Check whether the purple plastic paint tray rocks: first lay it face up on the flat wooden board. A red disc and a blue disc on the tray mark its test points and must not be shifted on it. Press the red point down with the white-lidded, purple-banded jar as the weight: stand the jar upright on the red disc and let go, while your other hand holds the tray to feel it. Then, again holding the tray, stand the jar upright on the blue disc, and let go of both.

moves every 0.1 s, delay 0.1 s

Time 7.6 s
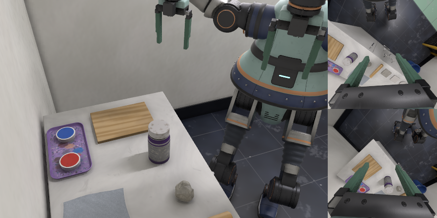C539 R507610465500600500591500458080e497570533 L570594400500600500591500458080e634566398

hold
R500502500 L500502500
R500508500e500508500 L500508500e500508500
R500516500e500516500 L500516500e500517500
R500523500e499522500 L500523500e500522499
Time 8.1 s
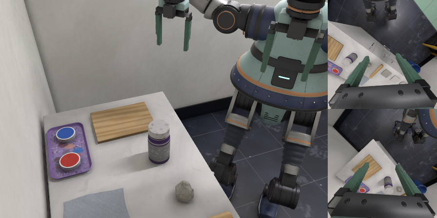C539 R507614465500600500591500458080e497574533 L570598400500600500591500458080e634570398

R500525500e498523500 L500525500e501523498
R500523500e499521500 L500523500e501521499
R500520500e500520500 L500520500e500520500
R500519500e500520500 L500519500e500519500
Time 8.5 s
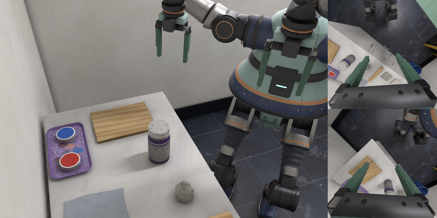C539 R507624465500600500591500458080e497583533 L570608400500600500591500458080e634579397

R500519500e500519500 L500518500e500519501
R500519500e501519500 L500519500e500519501
R500519500e501520500 L500520500e500520501
R500516500e501518500 L500517500e499519502
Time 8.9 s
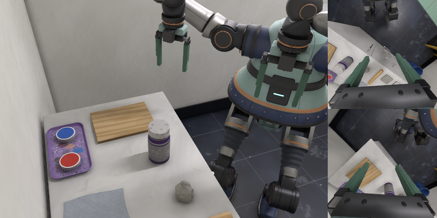C539 R507633465500600500591500458080e497592533 L570617400500600500591500458080e634588398

R500510500e502512500 L500509500e498513502
hold
hold
hold
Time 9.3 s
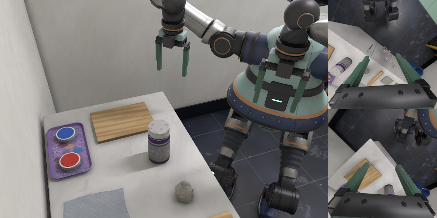C539 R507635465500600500591500458080e497595533 L570619400500600500591500458080e634591398

hold
hold
R498501499500502500460
R495502497499504500460
R491504493499507500460
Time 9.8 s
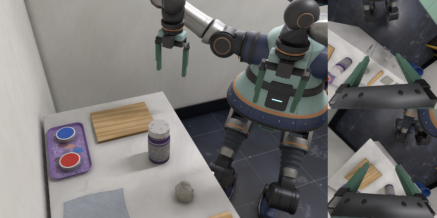C539 R506635465500600500590500456080e497595533 L570619400500600500591500458080e634591398

R488505490499511500500
R484506488498515501500
R481507486497517501460
R480508486497518500460
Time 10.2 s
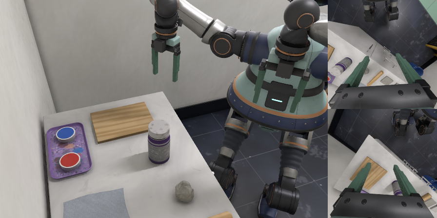C539 R500638460500600497578498438059e497593531 L570619400500600500591500458080e634591398

R480508485497518500460
R481508485497518501466
R481508485497518501500
R481507485497518500500
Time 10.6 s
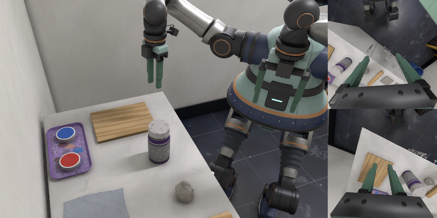C539 R491642453498600494558496419023e497592527 L570619400500600500591500458080e634591398

R480507485497519500500
R481507486497518501500
R481507486497518501500
R482507486497518501500
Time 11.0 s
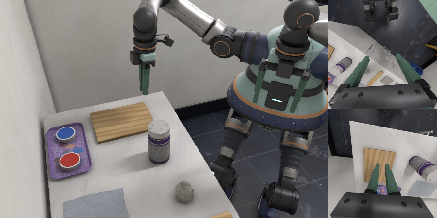C539 R483645447496599491534493406016e497589522 L570619400500600500591500458080e634591398

R482507486497518501500
R482507486497518500500
R482507486497518500500
R482507486497518501500
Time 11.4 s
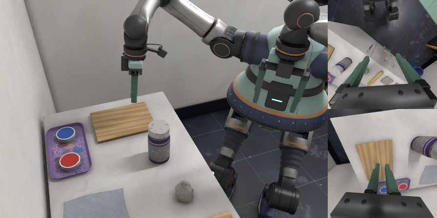C539 R475648441493599489506489401016e497587516 L570619400500600500591500458080e634591398

R482507487497518501500
R482507487497518501500
R482507487496518500500
R483507487497518500500
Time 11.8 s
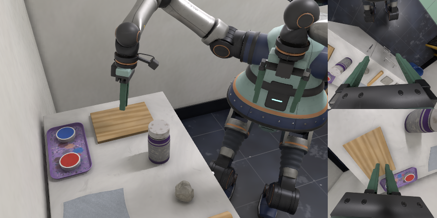C539 R467651435489598487479485403016e497586510 L570619400500600500591500458080e634591398

R483507488497518501500
R483506487497518501500
R483506488497518500500
R483507488497518500500
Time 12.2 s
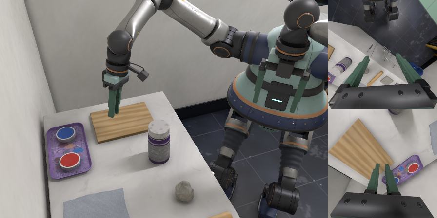C539 R459654429485598487453481414016e497586501 L570619400500600500591500458080e634591398

R484507488497518501500
R484507489497518501500
R483507489497519501500
R483507489497518501500e497509484
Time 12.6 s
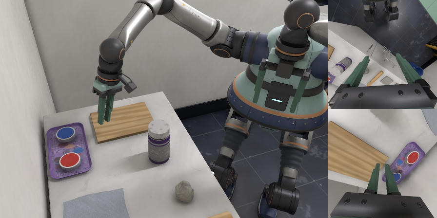C539 R452657424481597488431478431016e497587493 L570619400500600500591500458080e634591398

R484507489497518500500e496512485
R484508491497518500500
R485507490497517501500
R486506491497516501500
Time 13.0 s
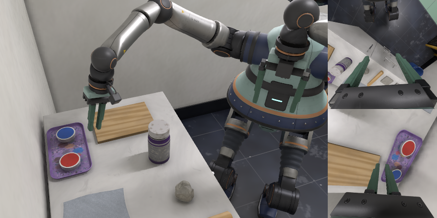C539 R445660420477597490415475453016e496591485 L570619400500600500591500458080e634591398

R489505493498513500500
R493503496499508500500
R495502498499505501500
hold
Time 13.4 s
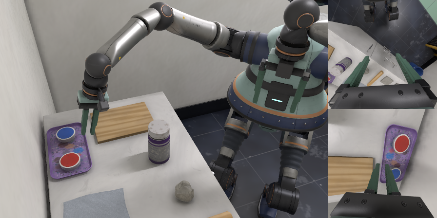C539 R441661418476597491409474466016e496593481 L570619400500600500591500458080e634591398

R499500499500501500500
hold
R501500500
hold
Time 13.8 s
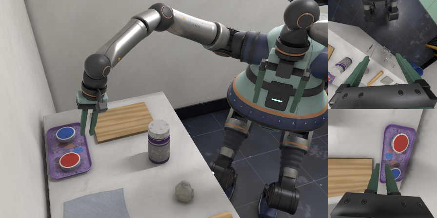C539 R441661418476597492409474467016e497594480 L570619400500600500591500458080e634591398

hold
R501502498
R502505496
R503510493500501500500
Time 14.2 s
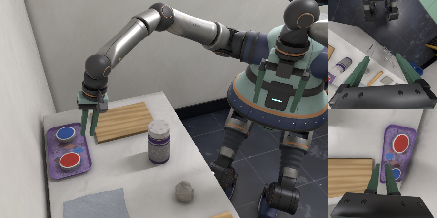C539 R442662417476597491409474467016e497594480 L570619400500600500591500458080e634591398

R502514493
R500516495
R497515497
R497511499
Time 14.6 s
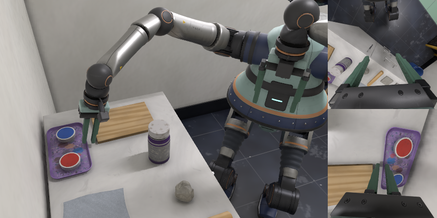C539 R442669415476597492409474468016e496597477 L570619400500600500591500458080e634591398

R499507499
R500503500
hold
hold
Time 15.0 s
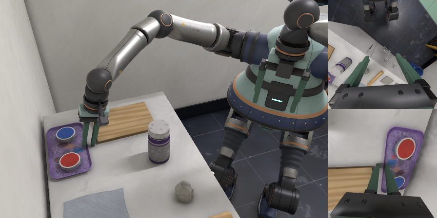C539 R441671415476597492409474468016e496598476 L570619400500600500591500458080e634591398

R500500500500500500495
hold
hold
hold
R500500500500500500497
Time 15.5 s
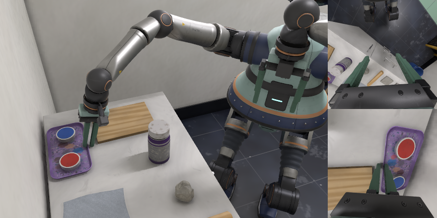C539 R441671415476597492409474468011e496598476 L570619400500600500591500458080e634591398

hold
R500500500500500500495
hold
hold
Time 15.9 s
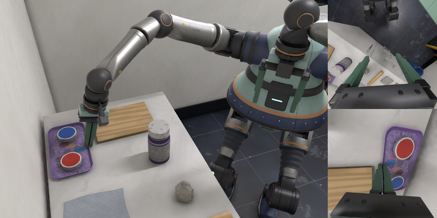C539 R441671415476597492409474468002e496598476 L570619400500600500591500458080e634591398

R500498500
R500496500
R499491500
R500486500
R500484499
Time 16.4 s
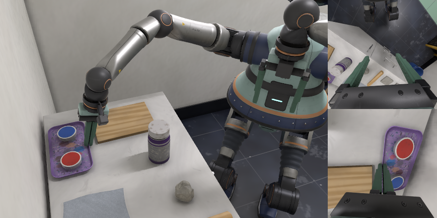C539 R441668415476597492409475468002e497597476 L570619400500600500591500458080e634591398

R500485500
R500489499
R500493500
hold
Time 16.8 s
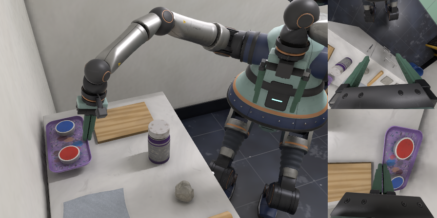C539 R442663415476597492409475468002e497595477 L570619400500600500591500458080e634591398

hold
hold
hold
R501499501500499501500
R502499503500497501500
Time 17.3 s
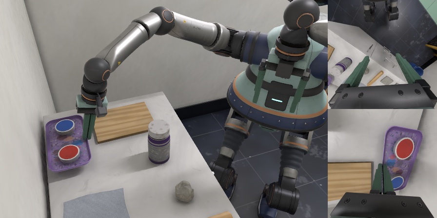C539 R442663415476597492409474467002e497595477 L570619400500600500591500458080e634591398

R504499505499495500500
R505499507500494500500
R505498509500493500500
R507497511500491500500
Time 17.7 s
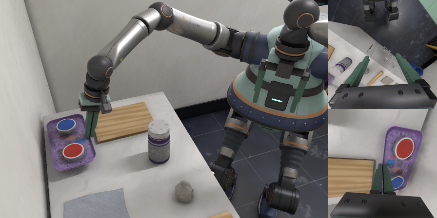C539 R444662418477597489412474460002e496593482 L570619400500600500591500458080e634591398

R509497513500489500500
R511497514500487500500
R511497515500487500500
R511497516500487500500
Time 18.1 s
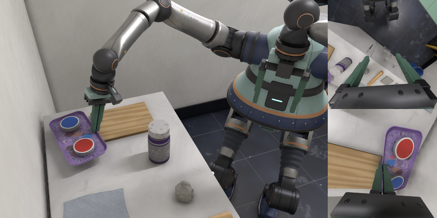C539 R449661425479597484423474442002e495590494 L570619400500600500591500458080e634591398

R511497515501487500500
R511498515501487500500
R511498516500487500500
R510498516500487500500
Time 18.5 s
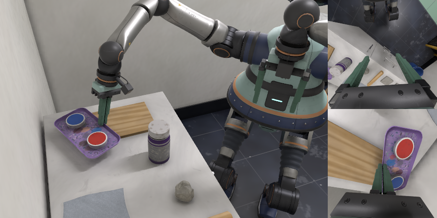C539 R453661431482597481435474429002e494590505 L570619400500600500591500458080e634591398

R510498515500487500500
R510498515500487500500
R510498515500487500500
R510499515501487500500
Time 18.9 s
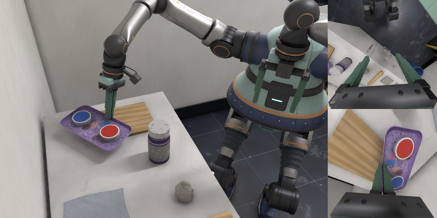C539 R457660437487597478450474417002e493593515 L570619400500600500591500458080e634591398

R509499515501487500500
R509499514500487500500
R509499514500486500500e498517521
R508499514500487500500e498519519
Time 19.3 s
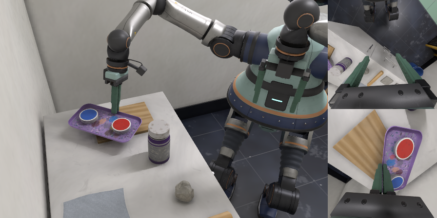C539 R462660443491597476468474409002e492599524 L570619400500600500591500458080e634591398

R508500514500487500500
R508500513500488500500 L500500500
R507501513500488500500
R506502512501488500500
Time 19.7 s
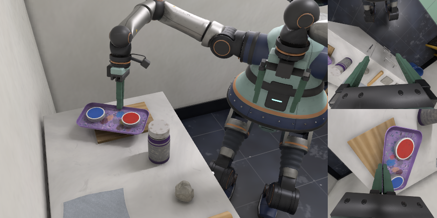C539 R465660449496596474487474404002e492607531 L570619400500600500591500458080e634591398

R506503510501490500500
R506504508500490500500
R505505507500489500500
R504506506500490500500
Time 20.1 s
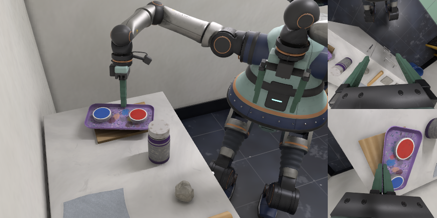C539 R467662453500597475503475403002e492612535 L570619400500600500591500458080e634591398

R503506504500492500500
R501506503500494500500
R501506502500495499500
R500505500499497500500
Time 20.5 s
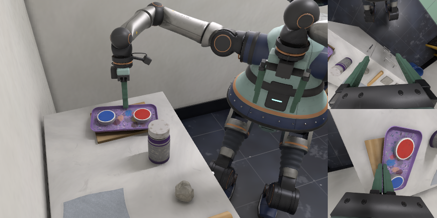C539 R468665454504597475513475404002e492613536 L570619400500600500591500458080e634591398

R500506500
R500505500
R500504500
R500503500
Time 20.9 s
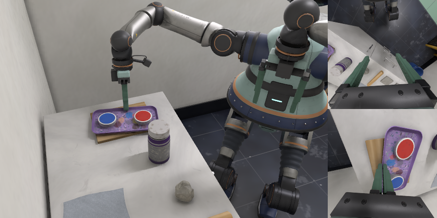C539 R468667454503597474514474404002e492613536 L570619400500600500591500458080e634591398

R500501500500499500500
hold
hold
R500500500500500500514 L497502501499501501460
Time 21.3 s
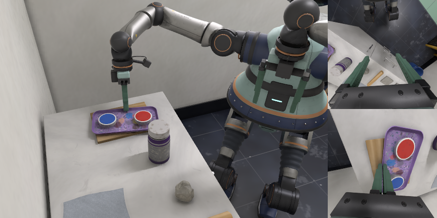C539 R468668454504597474515474405002e492613536 L570619400500600500591500458080e634591398

R500499500500500500511 L493504502499502503460e502496501
R500498500 L486507504498504506460e504495501
R500497501 L480511504496506508460e503496500
R500494502 L472516506495508511460e501502498
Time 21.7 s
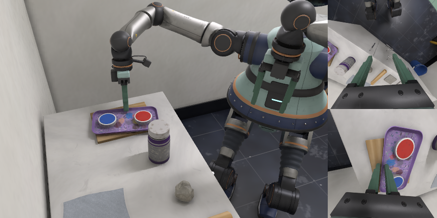C539 R468667454504597474515474405013e492613536 L562623402490599495587506451047e635590399

R500490502 L467518507495510513465
R500487502 L466519507494510513500
R500484501501500500504 L464519509494510514500
R504484494 L464518510494510514500
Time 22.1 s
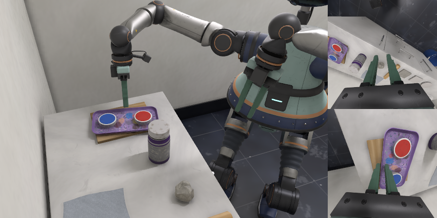C539 R468661455504597475515474404016e492612536 L549631405472596491577517439017e633594397

R508484486501500500540 L464517510494511514500
R511481480502499500540 L466516510495510513500
R514478475502498500540 L469515511495509512500
R517475470502497501540 L469515511495509512500
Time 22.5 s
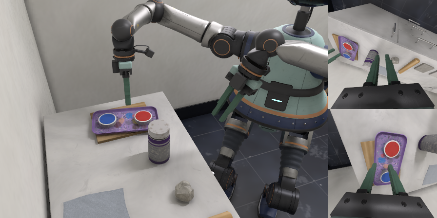C539 R473653447504597478516477404044e492603528 L534638410453588489563525427017e630600396

R519472466503496501536 L466516512494510513500
R520470464504496501500 L465516512494510514500
R522470463505496501500 L464516513494510515500
R522475462506495501500 L464515514494510514500
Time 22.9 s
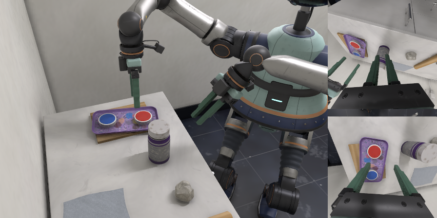C539 R481640433503599484522484404079e497585510 L519645416435575490546529416017e625607396

R523480460506494502500e515482450 L464515515494510514500
R524487458506495502500e510495450 L464515514494510514500
R525493458506495501500e507505449 L465515514494510514500
R521498463505496501500e507509455 L470513512495509512500
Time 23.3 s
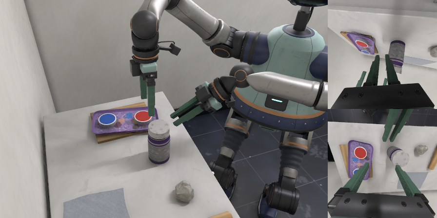C539 R492634415501600495530495405080e502582487 L503651422420559496526529408017e618616398

R517501470503497501500e506512463 L476511510496508510500
R514502477502497501500e500519471 L482508507497506508500
R509503484502498500500e495523478 L488506505497503505500
R504503491e494518486 L493503503498502503500
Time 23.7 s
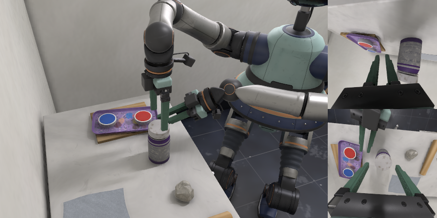C539 R498634404500600500534500406080e503589473 L495655426413550501514526405017e614623400

Re496509495
hold
hold
hold
R500503502 L497502501
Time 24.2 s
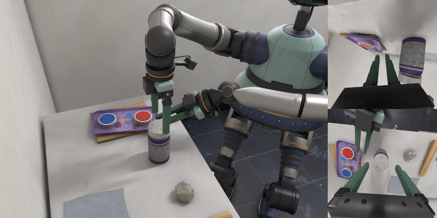C539 R498635403500600500534500406080e502592472 L494656426413549501513526404017e614623400

R500507503 L494506504500499500500
R499514504 L490513509
R499521504 L487518511500498500500
R499528503 L487520510
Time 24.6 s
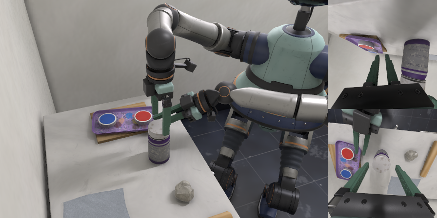C539 R498639405500600500534500406080e499593475 L491659429413549501514526404017e610627404

R500533501 L490519506
R500531500 L494515503
R500525500 L497509502500500500495
R500517500 L499504502
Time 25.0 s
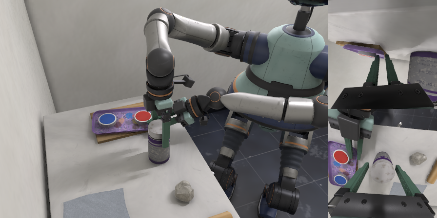C539 R498653405500600500534500406080e497597476 L487667432413549500515526405012e607631408

R500510500e497507499
R500505500
hold
L500500499
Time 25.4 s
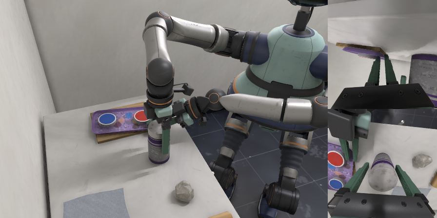C539 R498656405500600500534500406080e496599476 L487667432413548500515526405012e607631408

R500500500500500500470 L500500499500500500496
hold
hold
hold
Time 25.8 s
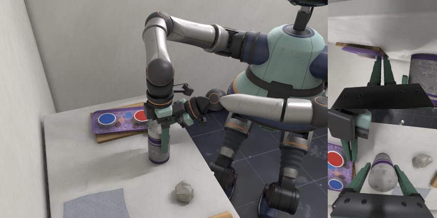C539 R498656405500600500534500406063e496599476 L487667431412548500515526405005e607631408

hold
hold
R500499500 L500501501500500500495
R500496500
R500492500
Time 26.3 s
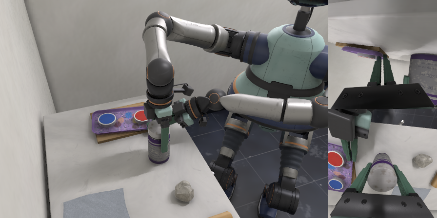C539 R498656405500600500534500406063e496599476 L487667432412548500515526405003e607631408

R500486500
R500482500
R500483499
R500488499
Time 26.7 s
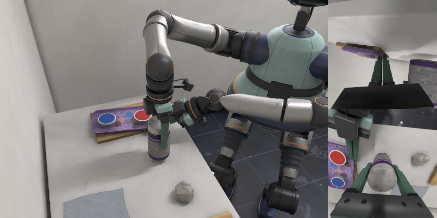C539 R498651405500600500534500406063e497597476 L487667432412548499515526405002e607631408

R500494500
hold
hold
hold
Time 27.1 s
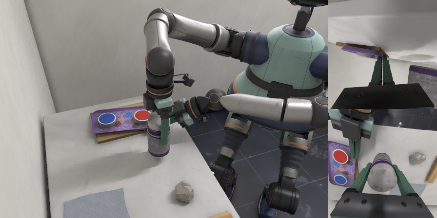C539 R498649405500600500534500406063e497596476 L487667432412548499515526405002e607631408

R498497503
R494495507
R489492513
R484489519
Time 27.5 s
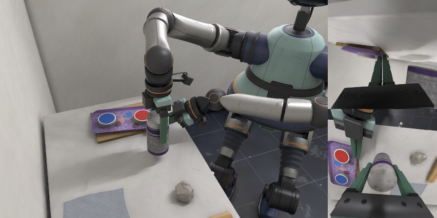C539 R496648407500600500534500406063e496596479 L487667432412548499515526405002e607631408

R477486527
R474485534501500501500e493495530
R477488541
R482492545
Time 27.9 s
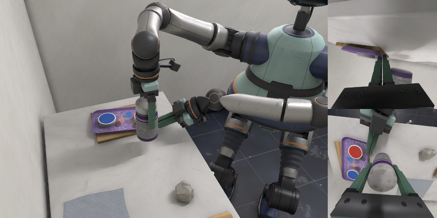C539 R485642422500600500534500406063e493595492 L487667432412548499515526405002e607631408

R489499546
R496504543
R500507536
R502508527
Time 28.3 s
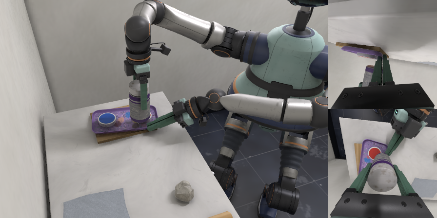C539 R482643439499600500534500406063e489601509 L487667432412548499515526405002e607631407

R501509516
R500508507 L500501500
R500506501
R500505500
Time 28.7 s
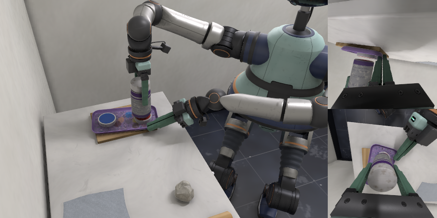C539 R483647445500600500534500406063e488604514 L487667432412548499515526405002e607631408

hold
R500501500500500500517
hold
hold
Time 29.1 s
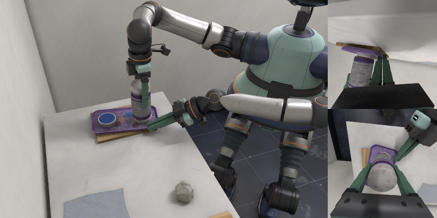C539 R483649445500600500534500406068e488604514 L487667432412548499515526405002e607631408

hold
R500500500
R500496500
R500490500
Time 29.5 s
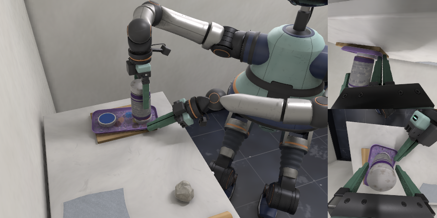C539 R483648445500600500534500406080e488604514 L487667432412548499515526405002e607631408

R500480500
R500472500e502492495
R500469499e504488494
R500470499e507482495
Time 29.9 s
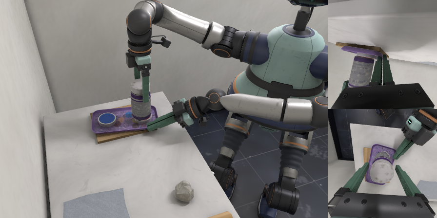C539 R483639445500600500534500406080e489600512 L487667432412548499515526405002e607631408

R500476500e507484497
R500486500e506488500
R500494500
hold
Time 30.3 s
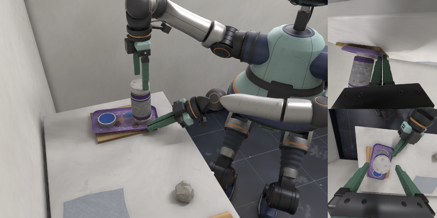C539 R483630445500600500534500406080e492594511 L487667432412548499515526405002e607631408

hold
hold
R500505500
R499511500e500501504
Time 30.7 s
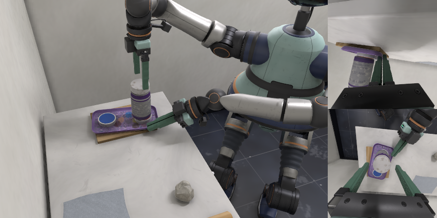C539 R483630445499600500534500406080e492594511 L487667432412548499515526405002e607631408

R499520500e499503506
R500527500e497508507
R500532500
R500531500
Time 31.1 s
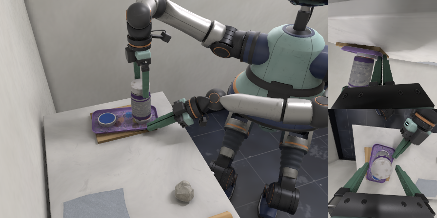C539 R483641445500600500534501406080e490597513 L487667432412548499515526405002e607631408

R500522500
R500514500
hold
R499502500
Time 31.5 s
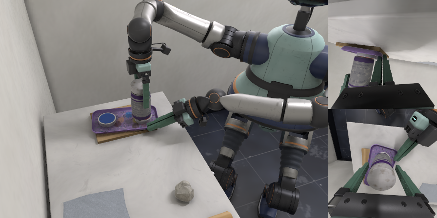C539 R483648445500600500534501406080e489600514 L487667432412548499515526405002e607631408

hold
R500500500500500500470
hold
hold
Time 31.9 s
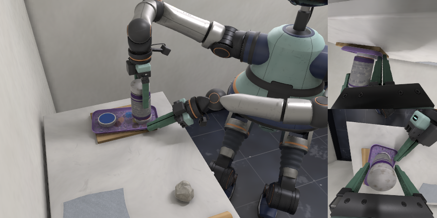C539 R483648445500600500534500406066e489600514 L487667432412548499515526405002e607631408

hold
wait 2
R500498500
R500493500
R500489499
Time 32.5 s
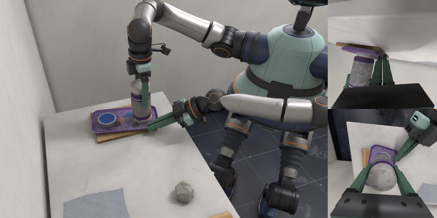C539 R483648445500600500534501406063e490600514 L487667432412548499515526405002e607631407

R500488499
R499490500
R500494500
R500497500
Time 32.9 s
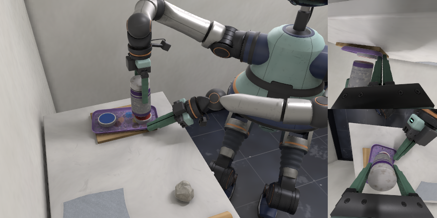C539 R483644445500600500534500406063e490598514 L487667432412548499515526405002e607631408

hold
hold
R497499499
R492499499
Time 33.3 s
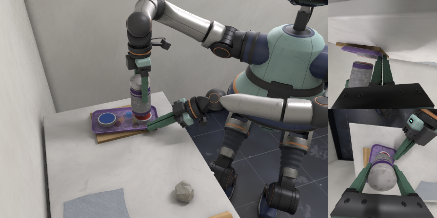C539 R482644445500600500534500406063e490598514 L487667432412548500515526405002e607631408

R484498498
R477498497
R469498496
R462499495
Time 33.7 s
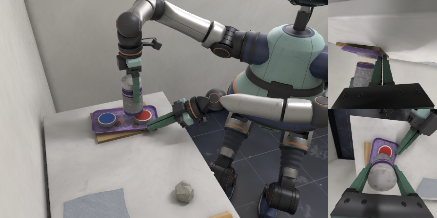C539 R473643444500600500534500406063e490597511 L487667432412548499515526405002e607631408

R461501495
R463502496
R470504497
R479505498
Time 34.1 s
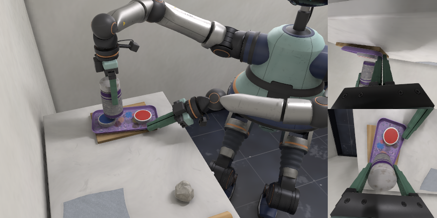C539 R457645442501600500534500406063e490597503 L487667432412548500515526405002e607631407

R488506499
R496506499
R499506500
R500505500
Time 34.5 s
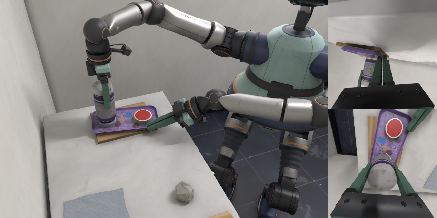C539 R454648441500600500534500406063e490598502 L487667432412548500515526405002e607631408

hold
R501502500500500500517
hold
R500501500
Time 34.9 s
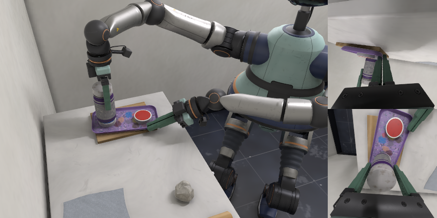C539 R454649441500600500534500406076e490598502 L487667432412548500515526405002e607631408

hold
R500499500
R500495500
R500489500e500499498
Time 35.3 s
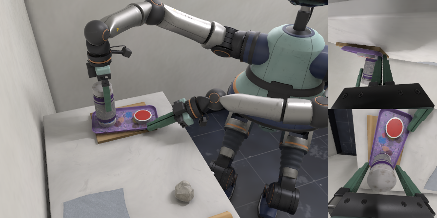C539 R454648441500600500534500406080e490598502 L487667432412548499515526405002e607631408

R500478499e502496495
R499468500
R500457499
R500451500
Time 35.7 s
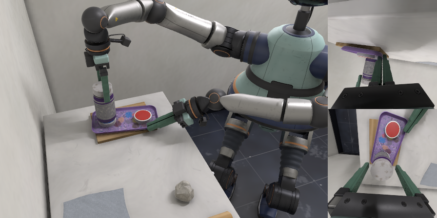C539 R454634441500600500534500406080e492594498 L487667432412548499515526405002e607631408

R500455500
R500463500
R500475500
R500485499
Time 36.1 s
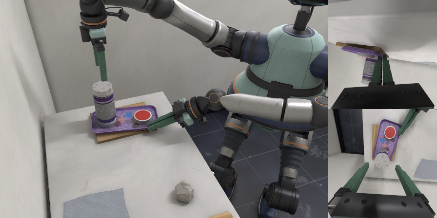C539 R454618441500600499534499406080e497587490 L487667432412548499515526405002e607631408

R499494500
R499498500
hold
hold
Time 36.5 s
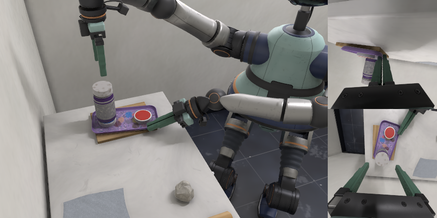C539 R454616441500600500534500406080e498587488 L487667432412548500515526405002e607631408

L500501500500500500515
L500500500500500500511
L500498500
L501496500
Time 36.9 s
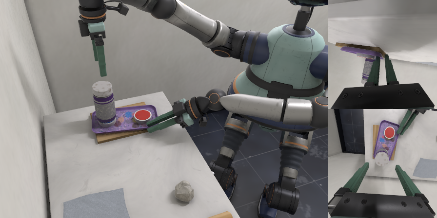C539 R454616441500600500534500406080e498587488 L487666432412548500515526405013e607631407

L502494499
L504489498
L508481496
L513474494
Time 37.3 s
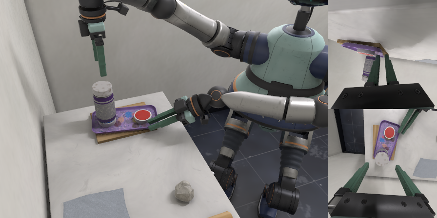C539 R454616441500600500534500406080e498587488 L489662431412548499515526405013e609628405

L521467492
L526466491
L525468492
L521474493
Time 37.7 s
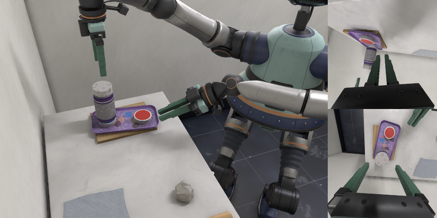C539 R454616441500600500534500406080e498587488 L499648427412548499515526405013e618619398

L515482495
L509490497
L504495499
hold
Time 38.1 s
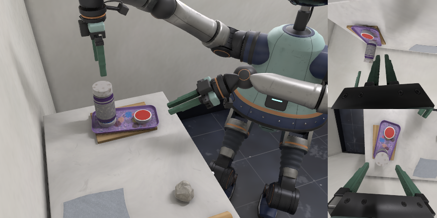C539 R454616441500600500534500406080e498587488 L504642426412548499515526405013e622615396

hold
hold
hold
hold
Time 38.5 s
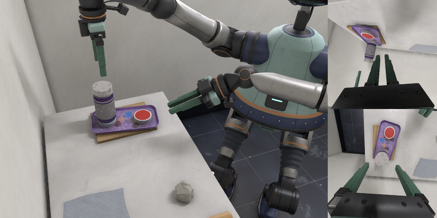C539 R454616441500600500534500406080e498587488 L504642426412548499515526405013e622615396

hold
hold
hold
hold
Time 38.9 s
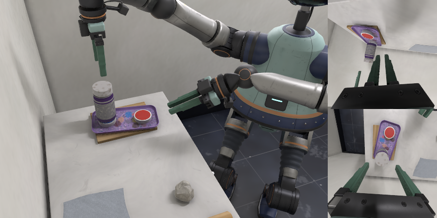C539 R454616441500600500534500406080e498587488 L504642426412548499515526405013e622615396

done
